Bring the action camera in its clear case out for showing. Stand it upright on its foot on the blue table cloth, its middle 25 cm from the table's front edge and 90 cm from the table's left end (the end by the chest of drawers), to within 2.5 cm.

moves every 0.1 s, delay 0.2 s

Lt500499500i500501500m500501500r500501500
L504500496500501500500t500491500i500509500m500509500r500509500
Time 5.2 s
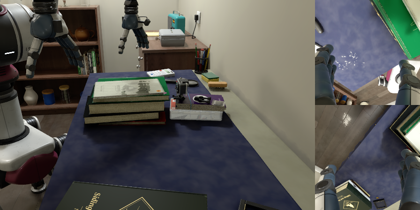C525 R429556440502600499563500578126t500425645i523574647m500574647r477574647e350487437 L475568556501600500439500420126t500576645i523426647m500426647r477426647e409482523

L511500489499503499500t500488500i500512500m500512500r500512500
L520501480498506498500t500489500i500511500m500511500r500511500
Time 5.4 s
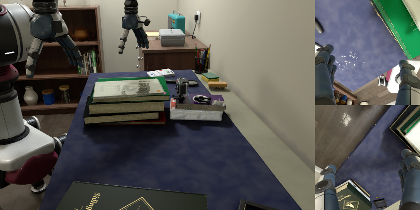C525 R429556440502600499563499578126t500425645i523574647m500574647r477574647e350487437 L476568555501600500439500421126t500574645i523428647m500428647r477428647e409482523

L528502472497509498500t500491500i500511500m500511500r500511500
L533503466496512497500t500493500i500511500m500511500r500511500
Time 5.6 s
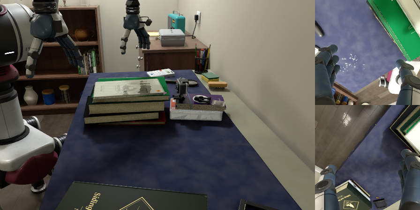C525 R429556440502600499563499578126t500425645i523574647m500574647r477574647e350487437 L480568551502600498436500423110t500565645i523437647m500437647r477437647e410483523

L537503462495515495500t500494500i500511500m500511500r500511500e517508502
L538502461494517495500t500494500i500511500m500511500r500511500e519508504
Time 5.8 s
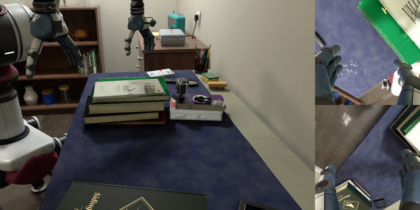C525 R429556440502600499563499578126t500425645i523574647m500574647r477574647e350487437 L486569544503600496430499429101t500561646i523443647m500443647r477443647e414484524

L537502462494518495500t500493500i500511500m500511500r500511500e521509507
L537502464493518494500t500492499i500504500m500504500r500504500e522509509
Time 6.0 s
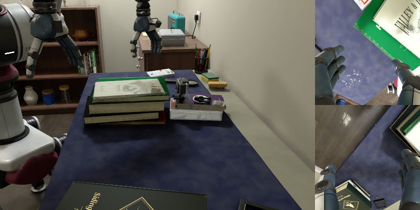C525 R429556440502600499563499578126t500425645i523574647m500574647r477574647e350487437 L494569536506599491421499438091t500558646i523449647m500449647r477449647e418486524

L537503464493518494500t500491499i500504500m500504500r500504500
L538501463494517494500t500491500i500503500m500503500r500503500
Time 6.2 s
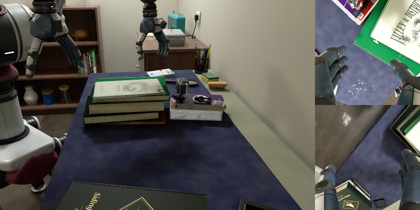C525 R429556440502600499563500578126t500425645i523574647m500574647r477574647e350487437 L501570528507599486414499449082t500555646i523455647m500455647r477455647e423489526

L538502463494517494500t500499500i500502500m500502500r500502500
L538503462494516495500t500487499i500509499m500509499r500509499
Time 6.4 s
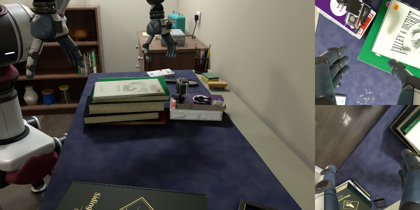C525 R429556440502600499563499578126t500425645i523574647m500574647r477574647e350487437 L509570520509598481408501461077t500550645i523456647m500456647r477456647e428492528

L537503464495513496500t500496500i500501500m500501500r500501500
L530501471496510496500t500496500
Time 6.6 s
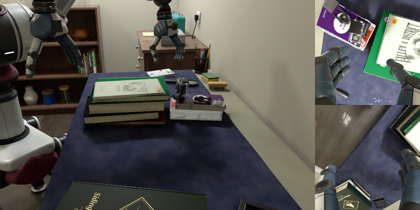C525 R429556440502600499563499578126t500425645i523574647m500574647r477574647e350487437 L517570512509597476404502472073t500548645i523458647m500458647r477458647e435497529

L521500479497506497500
L512501488498503498500
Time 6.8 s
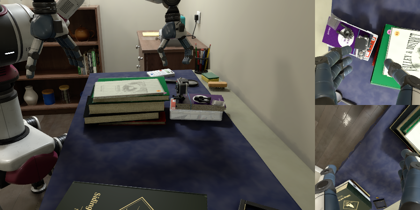C525 R429556440502600499563499578126t500425645i523574647m500574647r477574647e350487437 L523571505509596473402504479067t500544645i523459647m500459647r477459647e441503531

L505501495
hold
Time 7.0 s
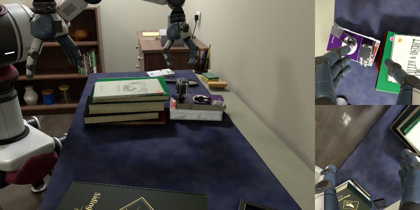C525 R429556440502600499563499578126t500425645i523574647m500574647r477574647e350487437 L526571502509596472402504482068t500544645i523458647m500458647r477458647e443506531

hold
L500501500
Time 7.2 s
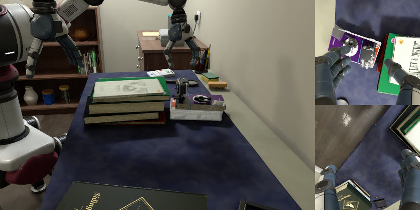C525 R429556440502600499563499578126t500425645i523574647m500574647r477574647e350487437 L526571502510595472402505482068t500544645i523458647m500458647r477458647e443506531

L500510500500501500500
L500520501500502500500
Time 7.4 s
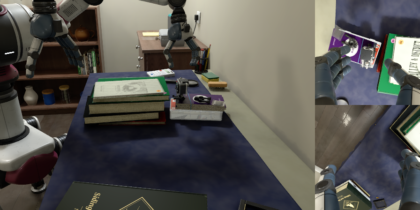C525 R429556440502600499563499578126t500425645i523574647m500574647r477574647e350487437 L526571502510595471402505482068t500544645i523458647m500458647r477458647e443506531

L500530502499502500500e504510496
L500536501499503500500
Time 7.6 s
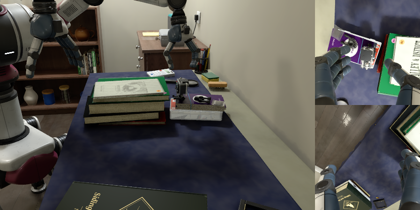C525 R429556440502600499563499578126t500425645i523574647m500574647r477574647e350487437 L526575502510595471402505483069t500544645i523458647m500458647r477458647e444507531

L500534501
L500528501
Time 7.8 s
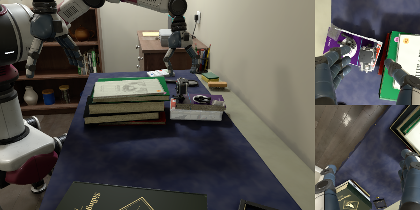C525 R429556440502600499563499578126t500425645i523574647m500574647r477574647e350486437 L526582502509595470401505485069t500544645i523458647m500458647r477458647e445510530

L500522501
L500516501
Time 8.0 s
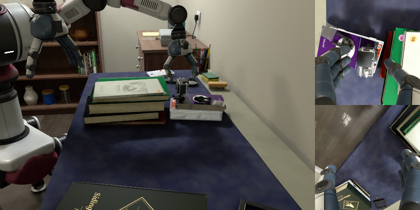C525 R429556440502600499563499578126t500425645i523574647m500574647r477574647e350487437 L526588502508595470401504486069t500544645i523458647m500458647r477458647e446512530

L500510501
hold
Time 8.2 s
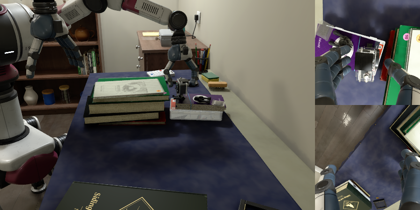C525 R429556440502600499563499578126t500425645i523574647m500574647r477574647e350486437 L526592503509595470401505486069t500544645i523458647m500458647r477458647e447513530

hold
hold
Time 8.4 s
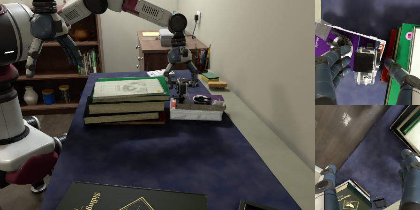C525 R429556440502600499563499578126t500425645i523574647m500574647r477574647e350486437 L526593503509595470401505486069t500544645i523458647m500458647r477458647e447514530

Lt500496500i500504500m500504500r500504500
Li500505500m500505500r500505500
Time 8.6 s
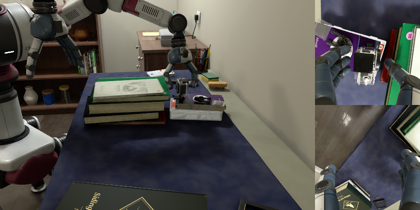C525 R429556440502600499563499578126t500425645i523574647m500574647r477574647e350486437 L526593503509595470401505486068t500544645i523458647m500458647r477458647e447514530

Lt500495500
Lt500495500i500505500m500505500r500505500
Lt500495500i500505500m500505500r500505500
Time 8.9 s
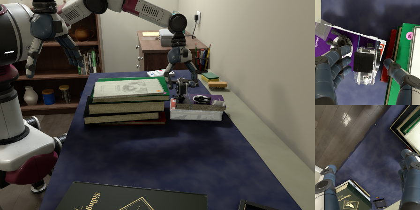C525 R429556440502600499563499578126t500425645i523574647m500574647r477574647e350486437 L526593503509595470401505486063t500542645i523461647m500461647r477461647e447514530

Lt500495500i500505500m500505500r500505500
Lt500495500i500505500m500505500r500505500
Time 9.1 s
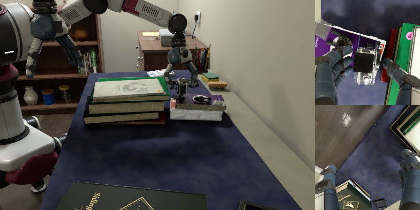C525 R429556440502600499563499578126t500425645i523574647m500574647r477574647e350486437 L526593503509595470401505486058t500539645i523463647m500463647r477463647e447514530

Lt500495500i500506500m500506500r500506500
Lt500495500i500506500m500506500r500506500
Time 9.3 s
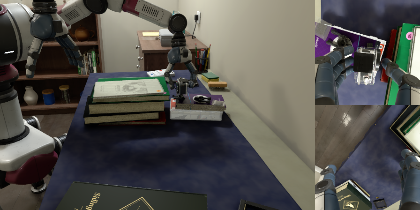C525 R429556440502600499563499578126t500425645i523574647m500574647r477574647e350486437 L526593503509595470401505486053t500537645i523466647m500466647r477466647e447514530

Lt500494500i500506500m500506500r500506500
Lt500494500i500506500m500506500r500506500
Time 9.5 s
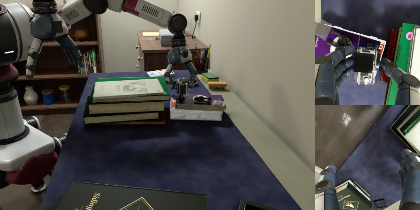C525 R429556440502600499563499578126t500425645i523574647m500574647r477574647e350486437 L526593503509595470401505486047t500534645i523469647m500469647r477469647e447514530

Lt500498499i500501499m500501499r500501499
Lt500494498i500503499m500503499r500503499
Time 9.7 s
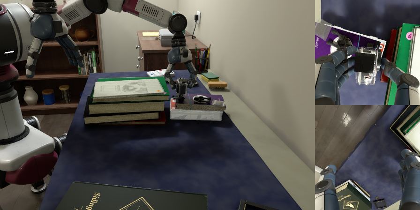C525 R429556440502600499563499578126t500425645i523574647m500574647r477574647e350486437 L526593503509595470401505486043t500532646i523472647m500472647r477472647e447514530

Lt500490497i500504498m500504498r500504498
L500499500t500487497i500506499m500506499r500506499
L500493500
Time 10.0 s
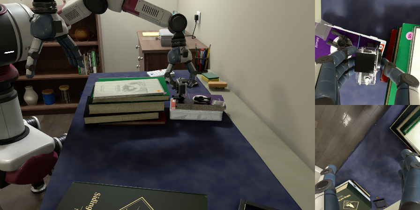C525 R429556440502600499563499578126t500425645i523574647m500574647r477574647e350486437 L526593503509595470401505486042t500532645i523472647m500472647r477472647e447514530

L500485500i500506499m500506499r500506499
L500475500
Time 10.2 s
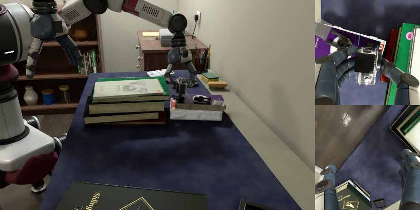C525 R429556440502600499563500578126t500425645i523574647m500574647r477574647e350486437 L526592503509595470401505486041t500531645i523472647m500472647r477472647e447513530

L500468500
L500463500
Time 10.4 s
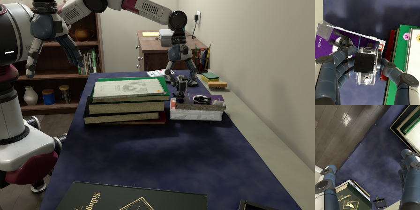C525 R429556440502600499563500578126t500425645i523574647m500574647r477574647e350486437 L526588503509595470401505486041t500531645i523472647m500472647r477472647e446511530

L499464500
L499470499
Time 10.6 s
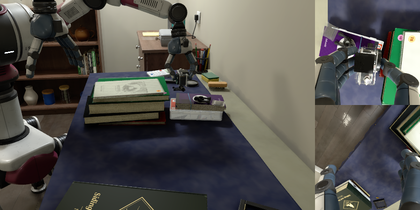C525 R429556440502600499563500578126t500425645i523574647m500574647r477574647e350486437 L526580503509595470401505486041t500531645i523472647m500472647r477472647e445508531

L500479500
L501490500
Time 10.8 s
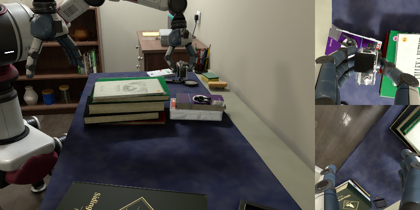C525 R429556440502600499563499578126t500425645i523574647m500574647r477574647e350486437 L526573503509595470401505486041t500531645i523472647m500472647r477472647e444506532

L500497500e500502497
hold
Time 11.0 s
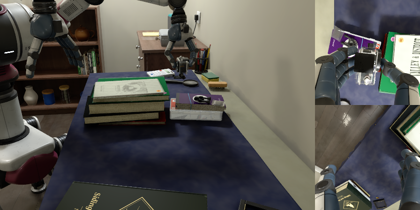C525 R429556440502600499563499578126t500425645i523574647m500574647r477574647e350486437 L526571503509595470401505486041t500531645i523472647m500472647r477472647e444506533

hold
hold
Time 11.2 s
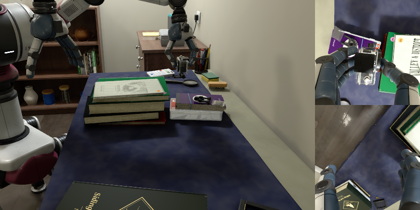C525 R429556440502600499563499578126t500425645i523574647m500574647r477574647e350486437 L526571503509595470401505486041t500531645i523472647m500472647r477472647e444506532

Le502495509
L500500500e505491519
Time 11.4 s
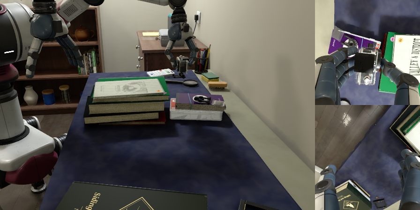C525 R429556440502600499563499578126t500425645i523574647m500574647r477574647e350486437 L526571503509595470401505486041t500531645i523472647m500472647r477472647e444506532

Le505490524
Le506492525
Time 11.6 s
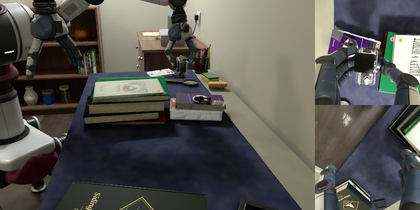C525 R429556440502600499563499578126t500425645i523574647m500574647r477574647e350487437 L526571503509595470401505486041t500531645i523472647m500472647r477472647e445505535

Le507495525
Le508498525
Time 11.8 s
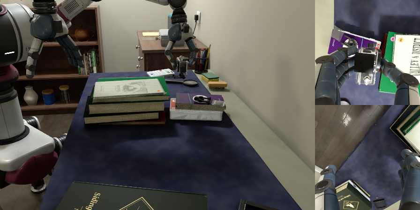C525 R429556440502600499563500578126t500425645i523574647m500574647r477574647e350487437 L526571503509595470401505486041t500531645i523472647m500472647r477472647e446503540

Le508499525
Le510504523
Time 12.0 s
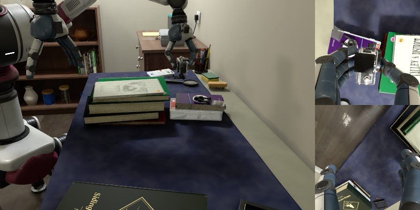C525 R429556440502600499563499578126t500425645i523574647m500574647r477574647e350486438 L526570502509595470401505486041t500531645i523472647m500472647r477472647e447502546

Le509505523
Le508506524
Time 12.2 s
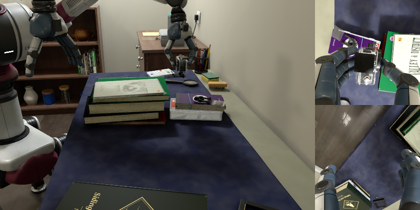C525 R429557440502600499563500578126t500425645i523574647m500574647r477574647e350487437 L526571503509595471401505486041t500531645i523472647m500472647r477472647e450503550

Le508507522
L497499498e507507514
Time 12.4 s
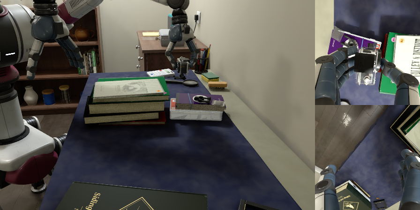C525 R429556440502600499563500578126t500425645i523574647m500574647r477574647e350487437 L526571502509595470401505486041t500531645i523472647m500472647r477472647e451504555

L495505488e503504503
L490501478
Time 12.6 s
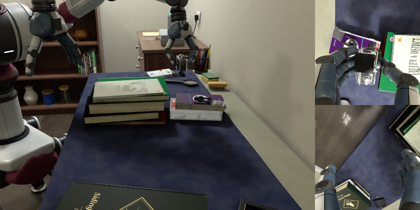C525 R428556441502600499563499578126t500425645i523574647m500574647r477574647e350487437 L525570503509595470401505486041t500531645i523472647m500472647r477472647e453506559

L481494470
L476495462
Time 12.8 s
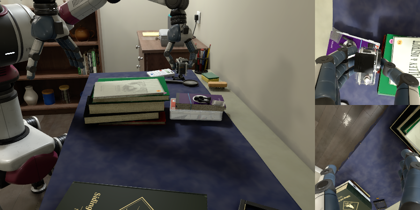C525 R429557440501600499563500578126t500425645i523574647m500574647r477574647e350487437 L524572498509595471401504486041t500531645i523472647m500472647r477472647e453505558

L476501455
L476503452
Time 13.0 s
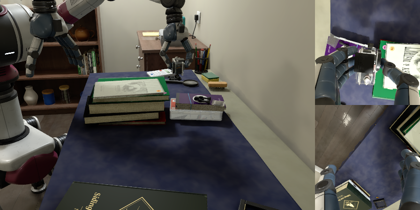C525 R428555441502600499563499578126t500425645i523574647m500574647r477574647e350487437 L518569490509595470401505486041t500531645i523472647m500472647r477472647e450503554

L473498453
L472497454
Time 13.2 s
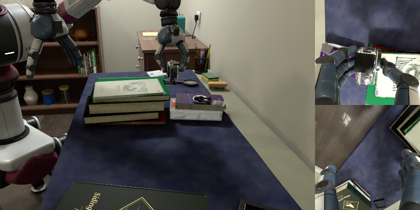C525 R429557440502600499563500578126t500425645i523574647m500574647r477574647e350487437 L514571480509595471401504486041t500531645i523472647m500472647r477472647e448502547

L473500453
L474502452
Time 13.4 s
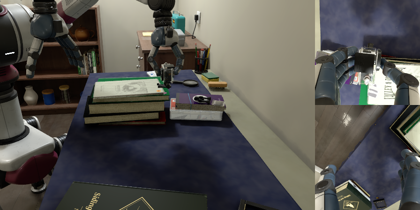C525 R429556441502600499563500578126t500425645i523574647m500574647r477574647e350487437 L507570471509595470401505486041t500531645i523472647m500472647r477472647e445502541

L473500452
L473499453
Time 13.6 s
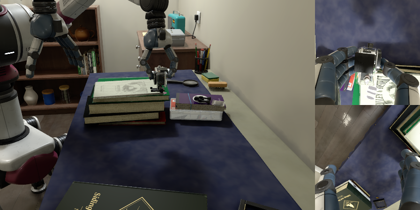C525 R429556440502600499563500578126t500425645i523574647m500574647r477574647e350487437 L500571458509595471401505486041t500531645i523472647m500472647r477472647e443503534

L474502454
L475509453
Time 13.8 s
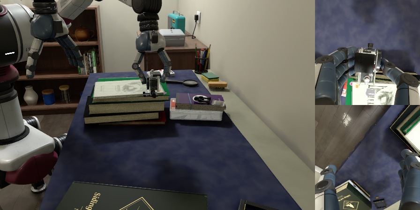C525 R429556440502600499563500578126t500425645i523574647m500574647r477574647e350487437 L496570451509595471401505486041t500531645i523472647m500472647r477472647e440504527

L476516454
L479524459
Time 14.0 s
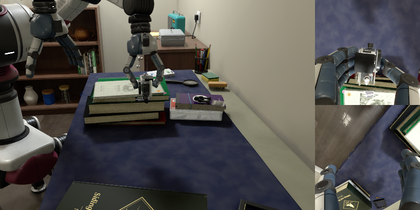C525 R429556440502600499563500578126t500425645i523574647m500574647r477574647e350487437 L490572441509595471401505486041t500531645i523472647m500472647r477472647e437508520

L484534467
L490544476
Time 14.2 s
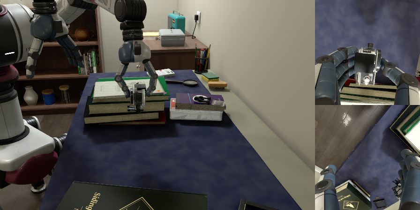C525 R429556440502600499563500578126t500425645i523574647m500574647r477574647e350487437 L485577432509595471401505486041t500531645i523472647m500472647r477472647e434514513

L496550485
L500549494
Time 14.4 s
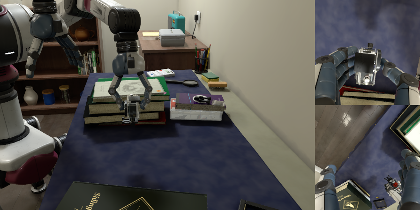C525 R429556440502600499563500578126t500425645i523574647m500574647r477574647e350487437 L483586426509595471401505486041t500531645i523472647m500472647r477472647e434522509

L504544501
L505535504
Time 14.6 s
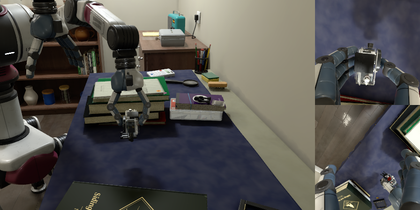C525 R429556440502600499563500578126t500425645i523574647m500574647r477574647e350487437 L483597425509595471401504486041t500531645i523472647m500472647r477472647e434528507

L504526504e506514503
L502518503e505510503
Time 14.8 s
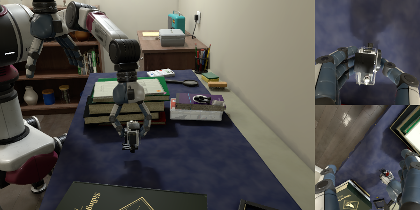C525 R429556440502600499563500578126t500425645i523574647m500574647r477574647e350487437 L484605425509595470401504486041t500531645i523472647m500472647r477472647e435532506

L502513503
L501510502
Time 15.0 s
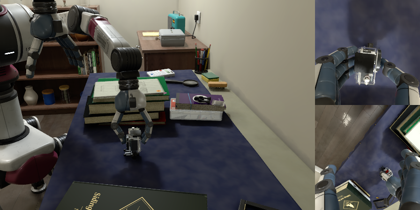C525 R429556440502600499563499578126t500425645i523574647m500574647r477574647e350487437 L484609426509595470401505486041t500531645i523472647m500472647r477472647e436534507

hold
hold
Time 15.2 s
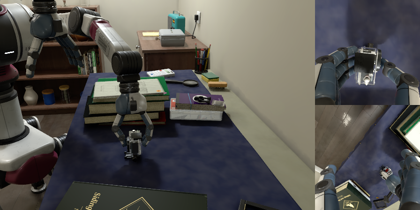C525 R428556440502600499563499578126t500425645i523574647m500574647r477574647e350487437 L484610426509595470401505486041t500531645i523472647m500472647r477472647e437535507

L501505501
hold
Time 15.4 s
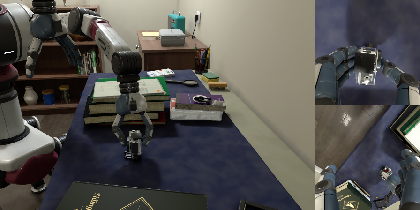C525 R429556440502600499563499578126t500425645i523574647m500574647r477574647e350487437 L484610426509595470401505486041t500531645i523473647m500473647r477473647e437535507

Lt500494499i500503499m500503499r500503499
L501504501t500499500i500501500m500501500r500501500
L501503501t500501500i500498500m500498500r500498500
L501501501t500502500i500497500m500497500r500497500
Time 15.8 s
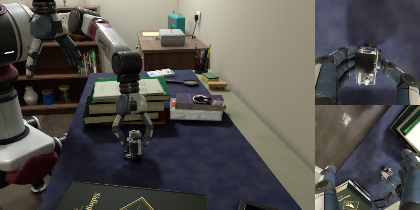C525 R429556440502600499563499578126t500425645i523574647m500574647r477574647e350487437 L484610426509595470401505486041t500532645i523473646m500473646r477473646e437535507

L501495501t500503500i500495500m500496500r500496500
L500488500t500507500i500492500m500492500r500492500
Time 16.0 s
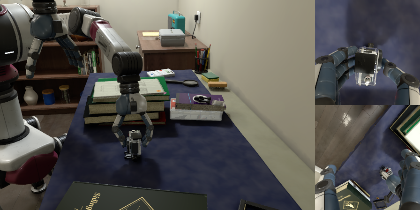C525 R429556440502600499563500578126t500425645i523574647m500574647r477574647e350487437 L485611426509595470401504486044t500533645i523472646m500472646r477472646e437535507

L500481500t500515500i500485500m500485500r500485500
L499473500
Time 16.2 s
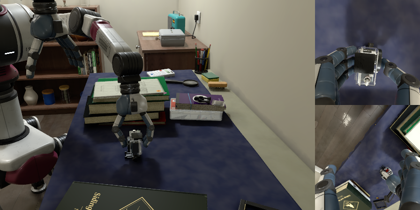C525 R429556440502600499563500578126t500425645i523574647m500574647r477574647e350487437 L485610426509595470401505486047t500535645i523469646m500470646r477470646e437534507

L498465501t500508500
L496457505
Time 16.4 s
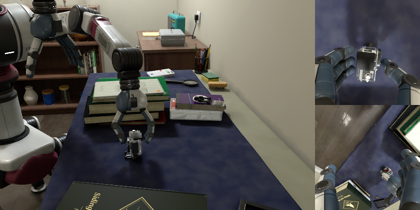C525 R429556440502600499563499578126t500425645i523574647m500574647r477574647e350487437 L485605426509595470401505486062t500541645i523461647m500462647r477462647e436531508

L493456510
L489462515
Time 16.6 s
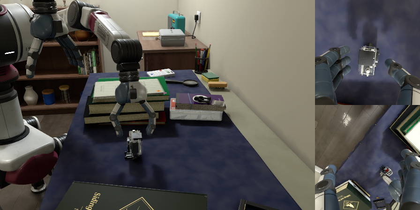C525 R429556440502600499563499578126t500425645i523574647m500574647r477574647e350487437 L484595427509595470401505486073t500547645i523456647m500456647r477456647e436524509

L488472516
L490481513
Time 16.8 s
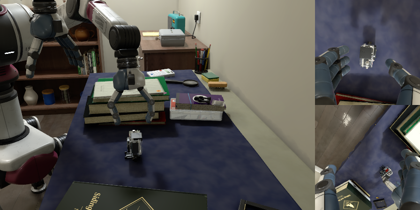C525 R429556440502600499563499578126t500425645i523574647m500574647r477574647e350487437 L483588429509595470401505485073t500547645i523455646m500456646r477456646e434515513

L493489509
L496495504
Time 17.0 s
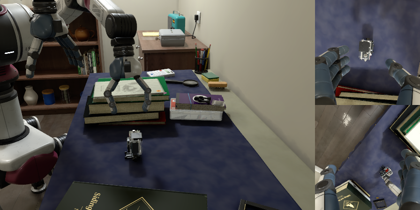C525 R429556440502600499563499578126t500425645i523574647m500574647r477574647e350487437 L480582433509595470401505486073t500547645i523455646m500456646r477456646e433508516

L499499501
hold
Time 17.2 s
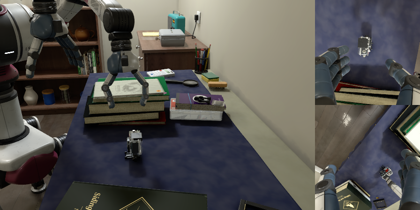C525 R429556440502600499563499578126t500425645i523574647m500574647r477574647e350487437 L479580434509595470401505486073t500547645i523455646m500456646r477456646e433506517

hold
hold
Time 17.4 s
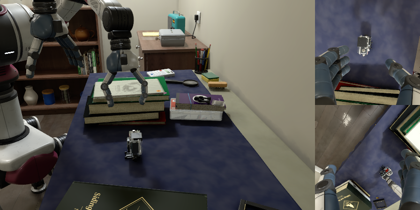C525 R429556440502600499563499578126t500425645i523574647m500574647r477574647e350487437 L479580434509595470401505486073t500547645i523455646m500456646r477456646e433507517

hold
hold
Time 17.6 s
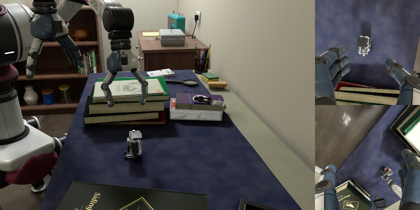C525 R429556440502600499563500578126t500425645i523574647m500574647r477574647e350487437 L479580434509595470401505486073t500547645i523455646m500456646r477456646e433507517

hold
hold
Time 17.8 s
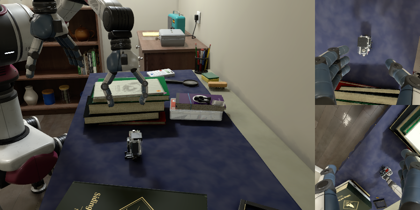C525 R429556440502600499563499578126t500425645i523574647m500574647r477574647e350487437 L479580434509595470401505486073t500547645i523455646m500456646r477456646e433507517

hold
hold
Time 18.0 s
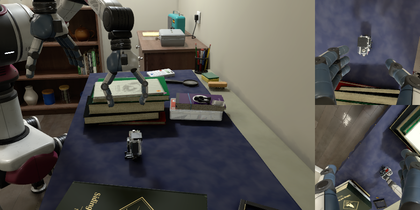C525 R429556440502600499563499578126t500425645i523574647m500574647r477574647e350487437 L479580434509595470401505486073t500547645i523455646m500456646r477456646e433507517

hold
hold
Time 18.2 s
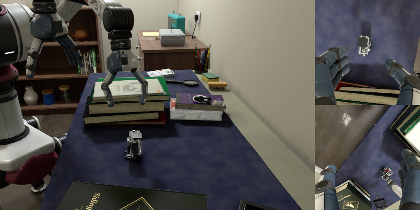C525 R429556440502600499563499578126t500425645i523574647m500574647r477574647e350487437 L479580434509595470401505486073t500547645i523455646m500456646r477456646e433507517

done
